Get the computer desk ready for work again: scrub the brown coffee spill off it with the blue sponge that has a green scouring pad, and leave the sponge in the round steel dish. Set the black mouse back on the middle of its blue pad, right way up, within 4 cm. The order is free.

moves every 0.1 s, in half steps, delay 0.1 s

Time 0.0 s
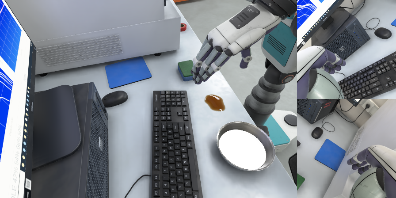C549 R535560424500600500401500484093t515490622i521603619m504605623r487605619l472601598e551554498 L533568329500600500599500516093t515510622i521397619m504395623r487394619l472398598e597584299

hold
L500506510
L500514527e507496496
L499528548e515488492
R502498501 L501538566e515482492
L500546578t500498500i500501500r500502500l500501501e509480496
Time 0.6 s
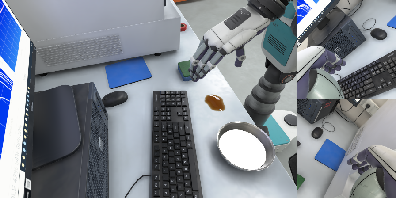C549 R535560424500600500401500484093t515490622i521603619m504605623r487605619l472601598e551554498 L532573336500600500599500516093t515510622i521397619m504395623r487394619l472398598e598583298

L497550583500498500500t500491502i500504502m500503501e500476502
L495550585t500499500i500501500m500502500e486482509
L495550585t500494501i500502501m500502500r500502500l500502501e468496520
L495550585t500484501i500507502m500504500r500502500
L500550586t500501499i500501500m500502499e457500528
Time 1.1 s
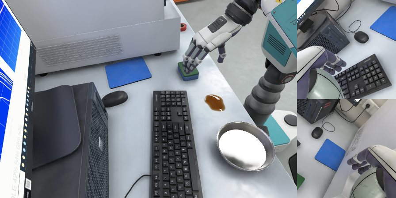C549 R535560424500600500401500484093t515490622i521603619m504605623r487605619l472601598e551554498 L531588362500600500599500517086t515500623i521401620m504398623r488398620l472401600e592579302

L500552586502498500500t500494500i500505501m500503500e458494530
L497548585t500508499i500499500m500499500l500497499e451498538
L495548585t500504499i500496499m500501500r500503500l500499500e445504548
L496552587t500504499i500499500m500502500l500502501e448498549
L497552583500500502500e454490550
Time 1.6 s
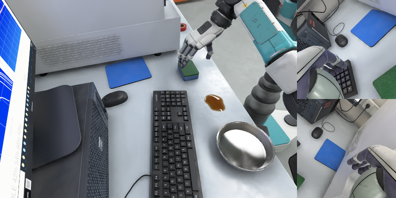C549 R535560424500600500401500484093t515490622i521603619m504605623r487605619l472601598e551554498 L530603385500600500598500518087t515503622i521401620m504401623r488401620l472401600e579578314

L499548576
L502538561
L500528545500498500500
L498514527
L500506510500500500500
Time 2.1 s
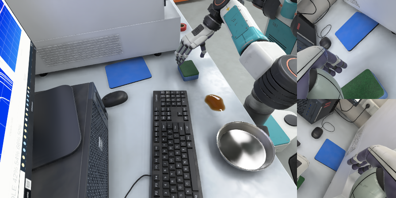C549 R535560424500600500401500484093t515490622i521603619m504605623r487605619l472601598e551554498 L530612400500600500598500519085t515503622i521403621m504402623r488401620l472403601e569579325

hold
hold
L500502500
L498516499
L495532495500498500500
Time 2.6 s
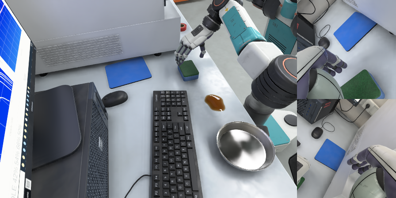C549 R535560424500600500401500484093t515490622i521603619m504605623r487605619l472601598e551554498 L530613401500600500598500519085t515503622i521403621m504402623r488401620l472403601e569580325

L495542495
L498544499t500499500i500502501m500502500r500501500l500498499
L502542500i500501500m500501500r500503500l501500500
L502532500t500494501i500503501m500502500l500503502e501512498
L500518500t500500499i500501500r500501500l500498499
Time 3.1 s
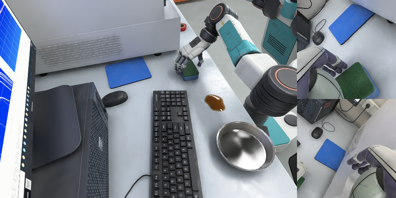C549 R535560424500600500401500484093t515490622i521603619m504605623r487605619l472601598e551554498 L529625400500600500598500520082t515501622i521404621m504403623r488404620l472403601e570587323

L500504502t500499500i500501500l500499500
Lt500492500i500505501m500503500l500501501
Lt500499500i500502500r500502500
Lt500497500i500504501m500505500r500506500l500505502
Lt500496500i500505501m500508500r500509500l500506503
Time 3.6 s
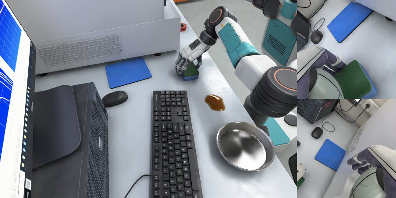C549 R535560424500600500401500484093t515490622i521603619m504605623r487605619l472601598e551554498 L529626400500600500598500520074t515496622i521408622m504406623r488405620l472404602e570587323

Lt500492500i500509501m500510500r500510500l501508503
Lt500491500i500510501m500511500r500511500l501507502
Lt500492500i500510500m500505500r500505500l500507502
L502496500t500492500i500502500m500505500r500505500l500507502
L502486500t500492500i500501500m500505500r500504500
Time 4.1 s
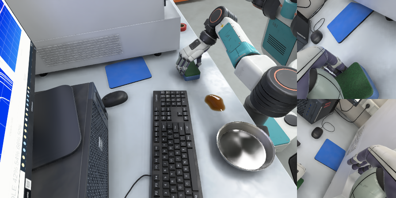C549 R535560424500600500401500484093t515490622i521603619m504605623r487605619l472601598e551554498 L529626400500600500598500520056t515489623i521419623m504418623r488418620l472416606e570587323

L502474500t500504499i500502500l501500500
L500462502i500502500l500501500
L499456502l500502500
L500460500i500502500l500501500
L502470500t499500500
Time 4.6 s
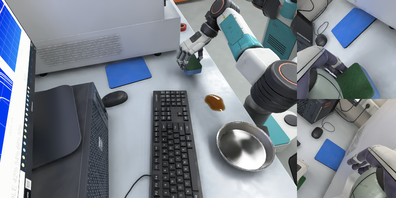C549 R535560424500600500401500484093t515490622i521603619m504605623r487605619l472601598e551554498 L529617400500600500598500520059t516495622i521420623m504421623r488421620l473420606e570582324

L500484500l500500501
hold
hold
L502500500
Lt499498500i500497500r500502500l500501500
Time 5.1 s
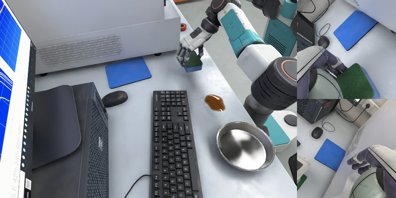C549 R535560424500600500401500484093t515490622i521603619m504605623r487605619l472601598e551554498 L529615400500600500598500520059t516495622i521421623m504421623r488421620l472420607e569581324

Lt500491500i500501500m500503499r500504500l500503501
L503500495500496500500t500483499i500505500m500506499e503490497
L509500486500490500500t500480497i500509499m500508498r500505500l500503501e508484492
L516500474500484500500t500481497i500510499m500509499r500506500l500504501e513478487
L522502462500476500500t500482497i500511499m500510499r500507500l500506500e518472481
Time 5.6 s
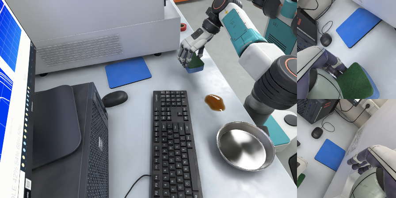C549 R535560424500600500401500484093t515490622i521603619m504605623r487605619l472601598e551554498 L531615397500600500596500526044t516484621i521424623m504426622r488425620l472424607e571578322

L526504455500470500500r500507499l500506500e524462478
L528504452500466500500t499489498m500507499r500507499l500506500e526454480
L530504452500466500500t499492499m500506499r500507499l500505500e529452483
L529504450500466500500t499494499i500504499r500507500l500504500e531452482
L527506450500466498500t499495500i500503500m500505500l501503500e531452484
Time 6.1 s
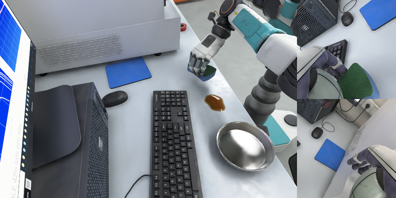C549 R535560424500600500401500484093t515490622i521603619m504605623r487605619l472601598e551555498 L538617384499600501584500555038t517483622i521429623m504431623r487432620l472432608e579566317

L528502452500468498500t499495499i500502500e532450488
L530506452498468499500t498495499i500501500e531454491
L529510450498466500500i500502500r500504499l500502500e531458491
L528522452500470500500t498494499e529468491
L525534457500478500500t498495499e522490487
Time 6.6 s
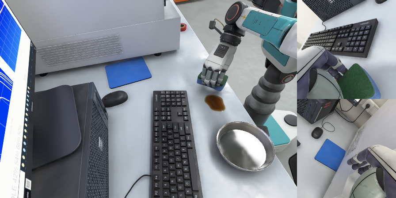C549 R535560424500600500401500484093t515490622i521603619m504605623r487605619l472601598e551554498 L546620370499600500563500578041t517486622i521428623m503432624r487434620l472435608e588555313

L520540464500488498500e512514483
L517542476500496498500l500501500e507522484
L508532482
L498514482
L485508471
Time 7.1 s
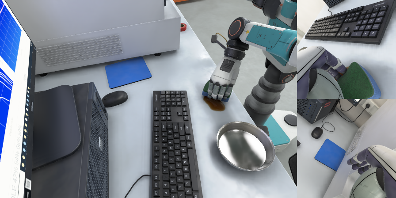C549 R535560424500600500401500484093t515490622i521603619m504605623r487605619l472601598e551554498 L549628363500600501559500581041t518487623i521428623m504433623r487436620l472435608e591558309

L471506455
L463504449498500500500
L463504447t497494499
L469504454
L477504464
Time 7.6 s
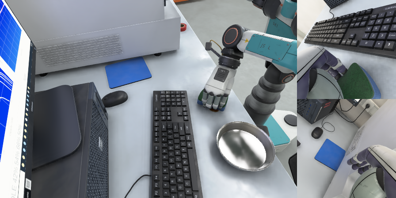C549 R535560424500600500401500484093t515490622i521603619m504605623r487605619l472601598e551554498 L540627351500600501559499581041t518487623i521429623m504434623r487436620l472435608e597562303

L493504481
L511504495
L529504512
L545504526e496490507
L548502540
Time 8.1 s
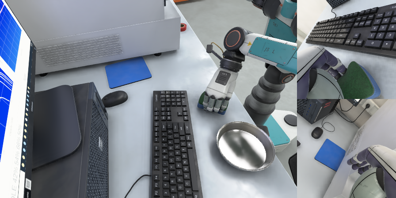C549 R535560424500600500401500484093t515490622i521603619m504605623r487605619l472601598e551554498 L543628351499600500558500581041t519486622i521428623m504433623r487435620l472435608e599563302

L544502549
L535504545
L524504533
L510504516
L494504499
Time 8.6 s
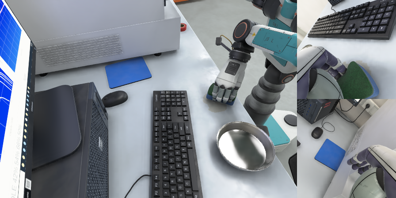C549 R535560424500600500401500484093t515490622i521603619m504605623r487605619l472601598e551554498 L552628361499600500558501581041t518486622i521428623m504433623r487435620l472435608e594559306

L478502485
L465502471
L458502461e519508483
L458502454e523508482
L467502456e523510482
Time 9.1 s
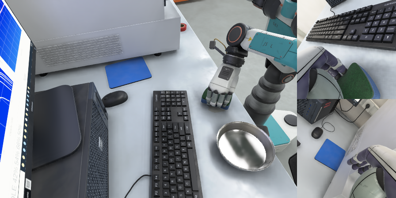C549 R535560424500600500401500484093t515490622i521603619m504605623r487605619l472601598e551554498 L544628353500600500559500581041t517487623i521429623m504433623r487435620l472435608e598561303

L478502466
L487502478
hold
L497504497
hold
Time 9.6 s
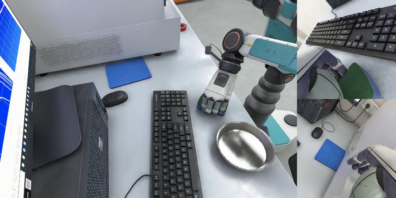C549 R535560424500600500401500484093t515490622i521603619m504605623r487605619l472601598e551554498 L540628348500600500559500581041t517487623i521429623m504433623r487436620l472435608e600563301

hold
L501476496
L502450489
L504430483
L508426471
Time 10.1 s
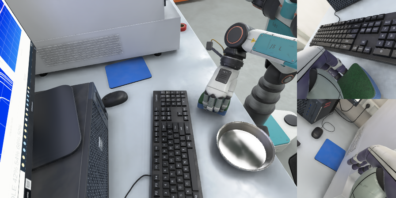C549 R535560424500600500401500484093t515490622i521603619m504605623r487605619l472601598e551554498 L541619346500600500559500581042t517487623i521428623m504433624r487435620l472435608e604560300

L518446446e562500473
L529472421e580522463
L534492410e587544459
L536502407e588556463
L534502410
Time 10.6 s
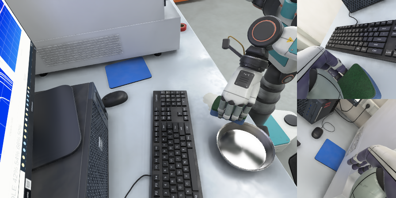C549 R535560424500600500401500484093t515490622i521603619m504605623r487605619l472601598e551554498 L547611328500600500559500581042t517487623i521428623m504433624r487435620l472435608e620565293

L531500415
L524500435
L515500458
L507500478
hold
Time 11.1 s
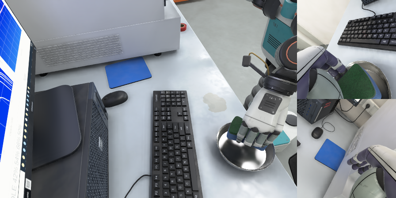C549 R535560424500600500401500484093t515490622i521603619m504605623r487605619l472601598e551554498 L553612310500600500559500581042t517487623i521428623m504433624r487435620l472435608e639579287

hold
hold
hold
L500514500
L498528499
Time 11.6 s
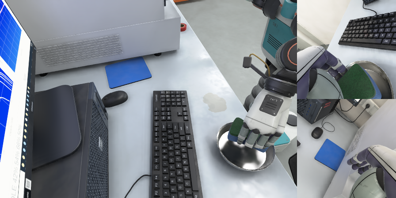C549 R535560424500600500401500484093t515490622i521603619m504605623r487605619l472601598e551554498 L553613310500600500559500581042t517487623i521428623m504433624r487435620l472435608e639579287

L498536499
L500540500
L502536500
L500528500
L500516500
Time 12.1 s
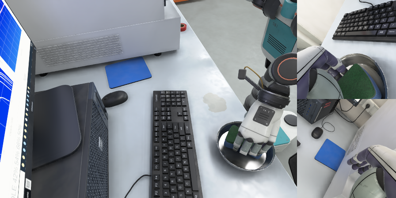C549 R535560424500600500401500484093t515490622i521603619m504605623r487605619l472601598e551554498 L553622309500600500559500581042t517487623i521428623m504433624r487435620l472435608e639582287

hold
hold
hold
L500500500t498495499i501500500m501500500r501500500l500498500
L500498500t498501500i500492501m500490501r500489501l499488500
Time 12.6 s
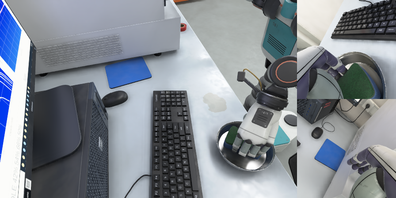C549 R535560424500600500401500484093t515490622i521603619m504605623r487605619l472601598e551554498 L553623309500600500559500581042t517487623i521428623m504432624r487435620l472435608e639582287

L500496500t498507500i500484500m500481500r500477500l499482498
L500496500t498509499i500484499r501481500l500479496
L502496500t498507498i500487498m500484497r501484499
L502494500t499504499i500494499m500491499l501491497
L502480500t500501500i500499500m500496500r500496499
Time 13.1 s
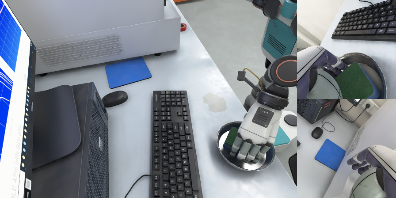C549 R535560424500600500401500484093t515490622i521603619m504605623r487605619l472601598e551554498 L553622309500600500559500581074t515497621i521408622m504408623r488409620l472410604e639582287

L502462501
L502444501t500499500
L502436501l500499500
L500444502
L498458500e493478504
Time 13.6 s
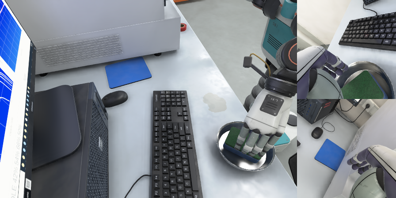C549 R535560424500600500401500484093t515490622i521603619m504605623r487605619l472601598e551554498 L553609309500600500559500581073t515496622i521409622m504408623r488408619l472408603e638578288

L498476500
hold
L500500500
hold
hold
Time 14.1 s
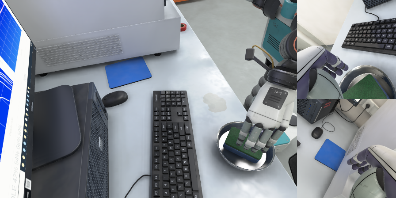C549 R535560424500600500401500484093t515490622i521603619m504605623r487605619l472601598e551554498 L553606309500600500559500581073t515496622i521409622m504408623r488408619l472408603e637576288

Lt500502500i499498499m500505499r500501500
Lt500506501i497494499m500522495r499512500l500505502
Lt500510500i496490497m501539484r501540489l502525502
Lt500511500i495490497m502545471r502552473l507548489
Lr503543465l509550470
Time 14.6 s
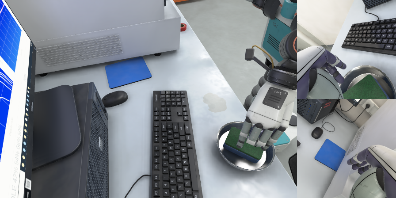C549 R535560424500600500401500484093t515490622i521603619m504605623r487605619l472601598e551554498 L553606309500600500559500581067t515506622i517399620m505447608r489446609l476435605e637576288

Lm501513485r502520474l505532470
Lt500502500m501506492r501506488l504512478
Lm501504493r501502496l501502492
L498500500r501502494l502501495
L489500507498506500500m500501497
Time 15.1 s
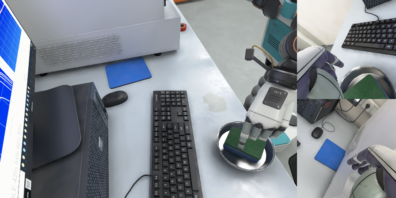C549 R535560424500600500401500484093t515490622i521603619m504605623r487605619l472601598e551554498 L553606309500600500559500581065t515510622i515397619m506464588r491468582l481467573e637576288

L478502513496514501500r500501496
L464502521492524502500
L453504527490530502500
L446506533490534502500
L447506537490534502500t500498500i500501501
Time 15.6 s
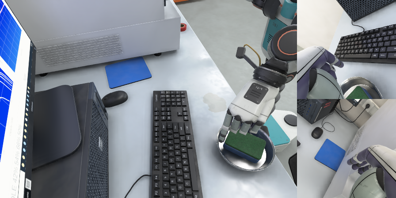C549 R535560424500600500401500484093t515490622i521603619m504605623r487605619l472601598e551554498 L542607315498600493576506565065t515510622i515397619m506464587r491469579l482468571e631572289

L445504538490534502500t500495501i500504502m500500499r500500498
L445504536490536502500t500499500i500501501r500500499e465478510
L445506536490536502500t500495501i500505502r500500499
L447508535490534502500t500501499i500499499
L447506535490534502500
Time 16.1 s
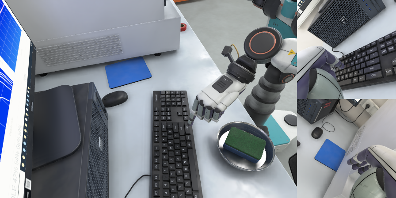C549 R535560424500600500401500484093t515490622i521603619m504605623r487605619l472601598e551554498 L527609325493599484593512536058t515506623i515401620m506464586r491468578l482468570e620567292

L445504536491536504500
L447504535491536504500t500501500
L448506533490536502500t500498500i500502500e467488516
L446506531490536502500t500494501i500505501
L446504531490534502500t500499500i501500500
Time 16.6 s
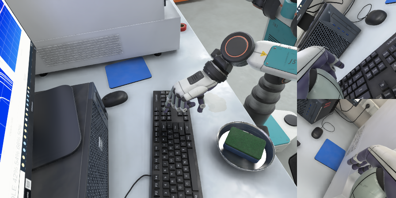C549 R535560424500600500401500484093t515490622i521603619m504605623r487605619l472601598e551554498 L513611333486597479599515505060t515507622i515400619m506464586r491468578l482468570e612565295

L448504533490534502500t500497500i500499500
L449504535491536504500t500491501i500505502m500501498r500501497l501500498
L449504535491536504500t500483501i500514503m500502496r500501496l501501496
L448504533490534502500t500504499i500497499m500500501r500500499l500500501
L448504533490534502500t500507499i500496499m500499502r500500501e461492526
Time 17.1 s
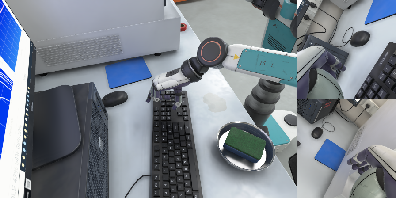C549 R535560424500600500401500484093t515490622i521603619m504605623r487605619l472601598e551555498 L498612343477594476594515471041t515494623i516409622m506465584r491469576l482468568e601564300

L448504533490536502500t500507499i500496499l500499502
L448502531490536502500t500503500i500499500m500499501l500499501
L448504531490534502500
L446504533489534505500i500499500
L446506533489536505500
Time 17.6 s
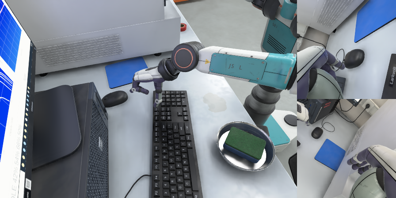C549 R535560424500600500401500484093t515490622i521603619m504605623r487605619l472601598e551555498 L481613353467591476577512437056t515504622i515402620m506464587r491469578l482467570e586564310

L446506533490536502500
L446508533490536502500
L446508531488536503500
L446506531488534503500i500502500
L448504531490534502500i500501500
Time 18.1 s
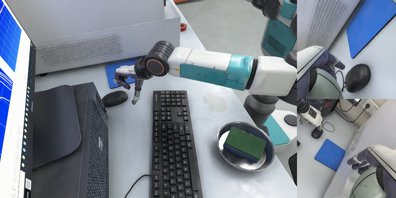C549 R535560424500600500401500484093t515490622i521603619m504605623r487605619l472601598e551555498 L465615362458588480552505414056t515504622i515403620m506464587r491469578l482467570e572574322

L451504528490532502500t500496500i500505501m500500499r500500499l501500500
L461502519490524502500t500500499i500496499m500500501r500499500l500500501
L475500514495516503500t500498500i500498500m500500501r500499500
L489500507499508502500t500499500i500499500r499500500l500500501
Li500501500r500501500
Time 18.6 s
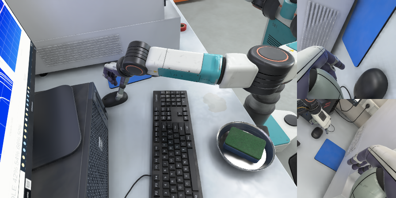C549 R535560424500600500401500484093t515490622i521603619m504605623r487605619l472601598e551555498 L456616367453587484533501406054t515502622i515402620m506464587r491468578l481468571e563579336

Lt500498500m500500499
L500498500498500500500t500491501i500507502m500501497r500501497l501500498
Lt500501500i500497499m500500499r500500499l501500500
Lt500502500i500498500m500500501
Li500499500
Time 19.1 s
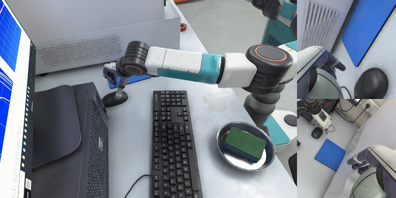C549 R535560424500600500401500484093t515490622i521603619m504605623r487605619l472601598e551555498 L456616367453587484533500406051t515499623i515403620m506464586r491469578l482468570e563579336

Lm500500501
L502498500
L502496500
hold
hold
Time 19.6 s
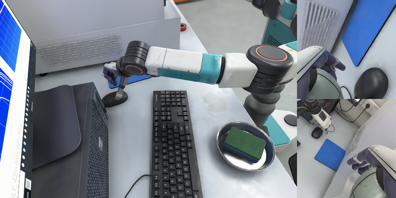C549 R535560424500600500401500484093t515490622i521603619m504605623r487605619l472601598e551555498 L456616367453587483533500406051t515501622i515405621m506464587r491469578l482468570e563579336

hold
L493514496
L484532492i500501500
L482542492t500499500i500502501e486520528
L484542493t500493500i500508501m500501497r500501497l501500499
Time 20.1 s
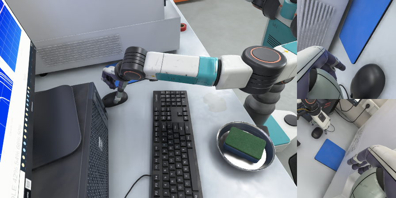C549 R535560424500600500401500484093t515490622i521603619m504605623r487605619l472601598e551554498 L453622366453587484533500406051t515501622i516406621m506464587r491469578l482468570e561582340

L490536494t500499499i499500500m500499500r500500499l500500501
L493532497t500499500i500498500r500499500
L496518499t500497500i500501501m500499501r500500501
Lt500499500i500502500
hold
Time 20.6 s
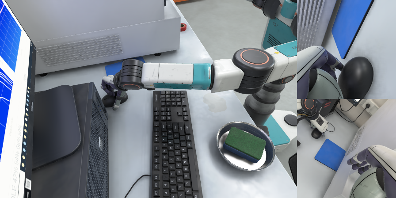C549 R535560424500600500401500484093t515490622i521603619m504605623r487605619l472601598e551554498 L451628365453587483533500406045t514496622i515409622m506463587r491469579l481468571e559586344

Lt501500500i500501500
Lt501496500i500504501
Lt501492500i500508501
Lt501489500i500509501
Lt501490500i500510500
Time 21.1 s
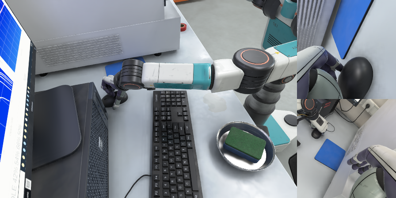C549 R535560424500600500401500484093t515490622i521603619m504605623r487605619l472601598e551554498 L451629365453587483533500406036t514491622i515416623m506463587r491469579l481468571e559586344

Li500506500
Lt502500500i500503500r500500499
Lt502494500i501510500m500502497r500501497l501500498
Lt502486498i501519499m500502496r500501496l502501496
Lt502482497i502521498m500502496r500501496
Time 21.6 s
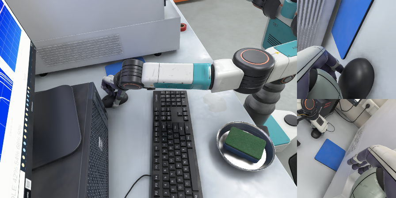C549 R535560424500600500401500484093t515490622i521603619m504605623r487605619l472601598e551554498 L451628365453587483533500406031t514489622i515421623m506465584r491469576l482469569e559586344

L502498500t502478496i502524496m500502496r500501496l502500496
L502484500t502478496m500502496r500501496l502500496
L504470501m500501496r500501496l501500496
L513464503t503479496m500501496r500501496l501501496
L519464502i502520497m500501496r500501496l501501496
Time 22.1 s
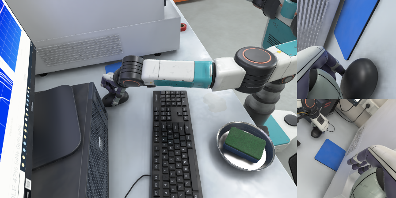C549 R535560424500600500401500484093t515490622i521603619m504605623r487605619l472601598e551554498 L453624365453587483533500406026t514487622i515424623m506467578r492471571l483469562e560583341

L514478499t502479496m500501496r500501496
L506492501m501501496r500501496l500500498
Lt501480496i503521497m501501496r500500496l500499498
hold
L501496504m500500497r500500497l500499499
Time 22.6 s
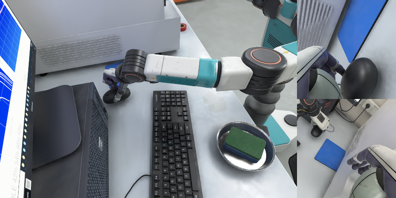C549 R535560424500600500401500484093t515490622i521603619m504605623r487605619l472601598e551554498 L454621365453587483533500406025t515486622i516424623m507469572r492472566l483469558e562582338

L503496520
L505496540m500499498r500500497
L511496565500502500500e499484506
L514494587e497478513
L517494599500502500500e492482520
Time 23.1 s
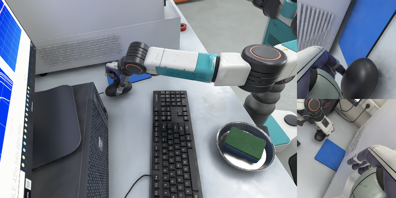C549 R535560424500600500401500484093t515490622i521603619m504605623r487605619l472601598e551554498 L456620379453587484533500405025t514486622i516424623m507468569r492472564l483469557e561579340

L515496599500504500500e490484529
L515496599
L517498597500502500500
L514510577
L510522551502502500500
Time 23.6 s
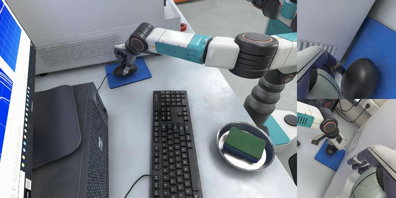C549 R535560424500600500401500484093t515490622i521603619m504605623r487605619l472601598e551554498 L460621405453587485530500405025t514486622i516424623m507468569r492472564l483469557e558576349

L505530523
L504526507500502502500
L502516501
hold
hold
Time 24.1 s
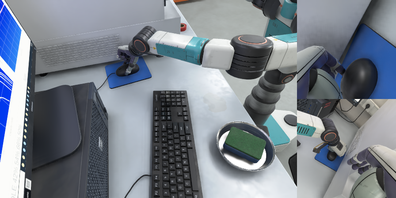C549 R535560424500600500401500484093t515490622i521603619m504605623r487605619l472601598e551555498 L461626408452586485530500404025t514486622i516424623m507468569r492472564l483469557e558579349

hold
L500502502t501490499i501511499r500500499
Lt501500500i500499500r500500499
L498500500t500501500r499500500
L500498498i500499500r499500500
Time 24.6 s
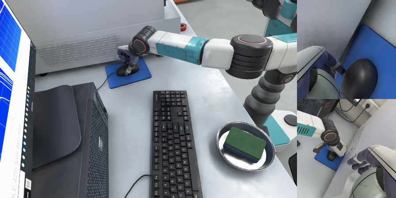C549 R535560424500600500401500484093t515490622i521603619m504605623r487605619l472601598e551555498 L461626408452587485530500404027t513488622i516423623m507468569r492472564l483469557e558578350

Lt500501500r500500499
L500494500i500499500r500500499
L500478500t500505499i500495500m500500501r500500501e503482503
L501458498t501508499i500490499m499499508r500499505l499499504
L504436493t501511499i500488499m499498509r500499505l500500506
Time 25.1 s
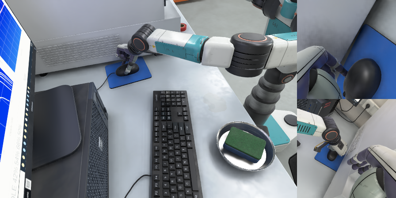C549 R535560424500600500401500484093t515490622i521603619m504605623r487605619l472601598e551554498 L461621408452587486529501404036t514493622i516417623m507467572r492472566l483469558e558575350

L507426484t501500500i499498500m499498509r499497507l500500510
L506424464t501499500i500499500m500497508r500499505l500500506
L508434447t501503500i500495499m500498507r500499503l500499504
L507452451t500509500i500490498m500499505r500499503l500499502
Re500502500 L506468464t500512500i500489497m500499503l500499502e510482483
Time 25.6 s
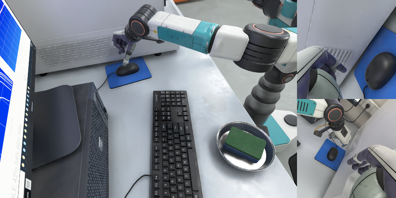C549 R535560424500600500401500484093t515490622i521603619m504605623r487605619l472601598e551554498 L462604398452587486529501404050t515500622i515407621m506464585r492469574l482468566e561569344

L504484483t500510500i500490497r499499503l500499502
Ll500500504
L504496501m500500501l500500503
L500500500r500500501
R500500498
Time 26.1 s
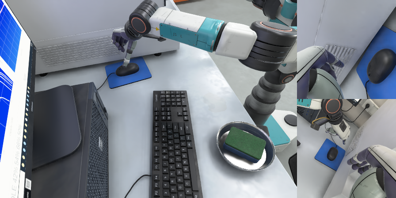C549 R535560424500600500401500484093t515490622i521603619m504605623r487605619l472601598e551554498 L463602396452587486529500404064t515510622i515397619m506464587r491468578l482468570e563567343

R500500498 L498500499
hold
hold
hold
hold
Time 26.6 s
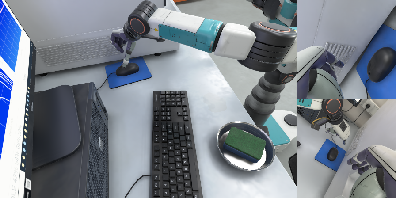C549 R535560424500600500401500484093t515490622i521603619m504605623r487605619l472601598e551554498 L462602395452587486530500404065t515510622i515397619m506464587r491468579l482468570e562567343

hold
hold
hold
hold
hold
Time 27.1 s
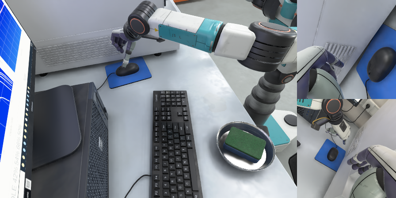C549 R535560424500600500401500484093t515490622i521603619m504605623r487605619l472601598e551554498 L462602395452587486530500404065t515510622i515397619m506464587r491468579l482468570e562567343

hold
hold
hold
hold
hold
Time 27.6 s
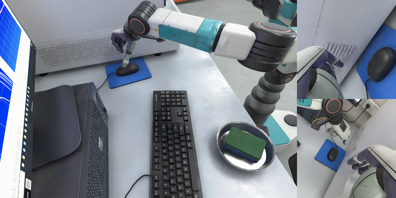C549 R535560424500600500401500484093t515490622i521603619m504605623r487605619l472601598e551554498 L462602395452587486530500404065t515510622i515397619m506464587r491468579l482468570e562567343

done
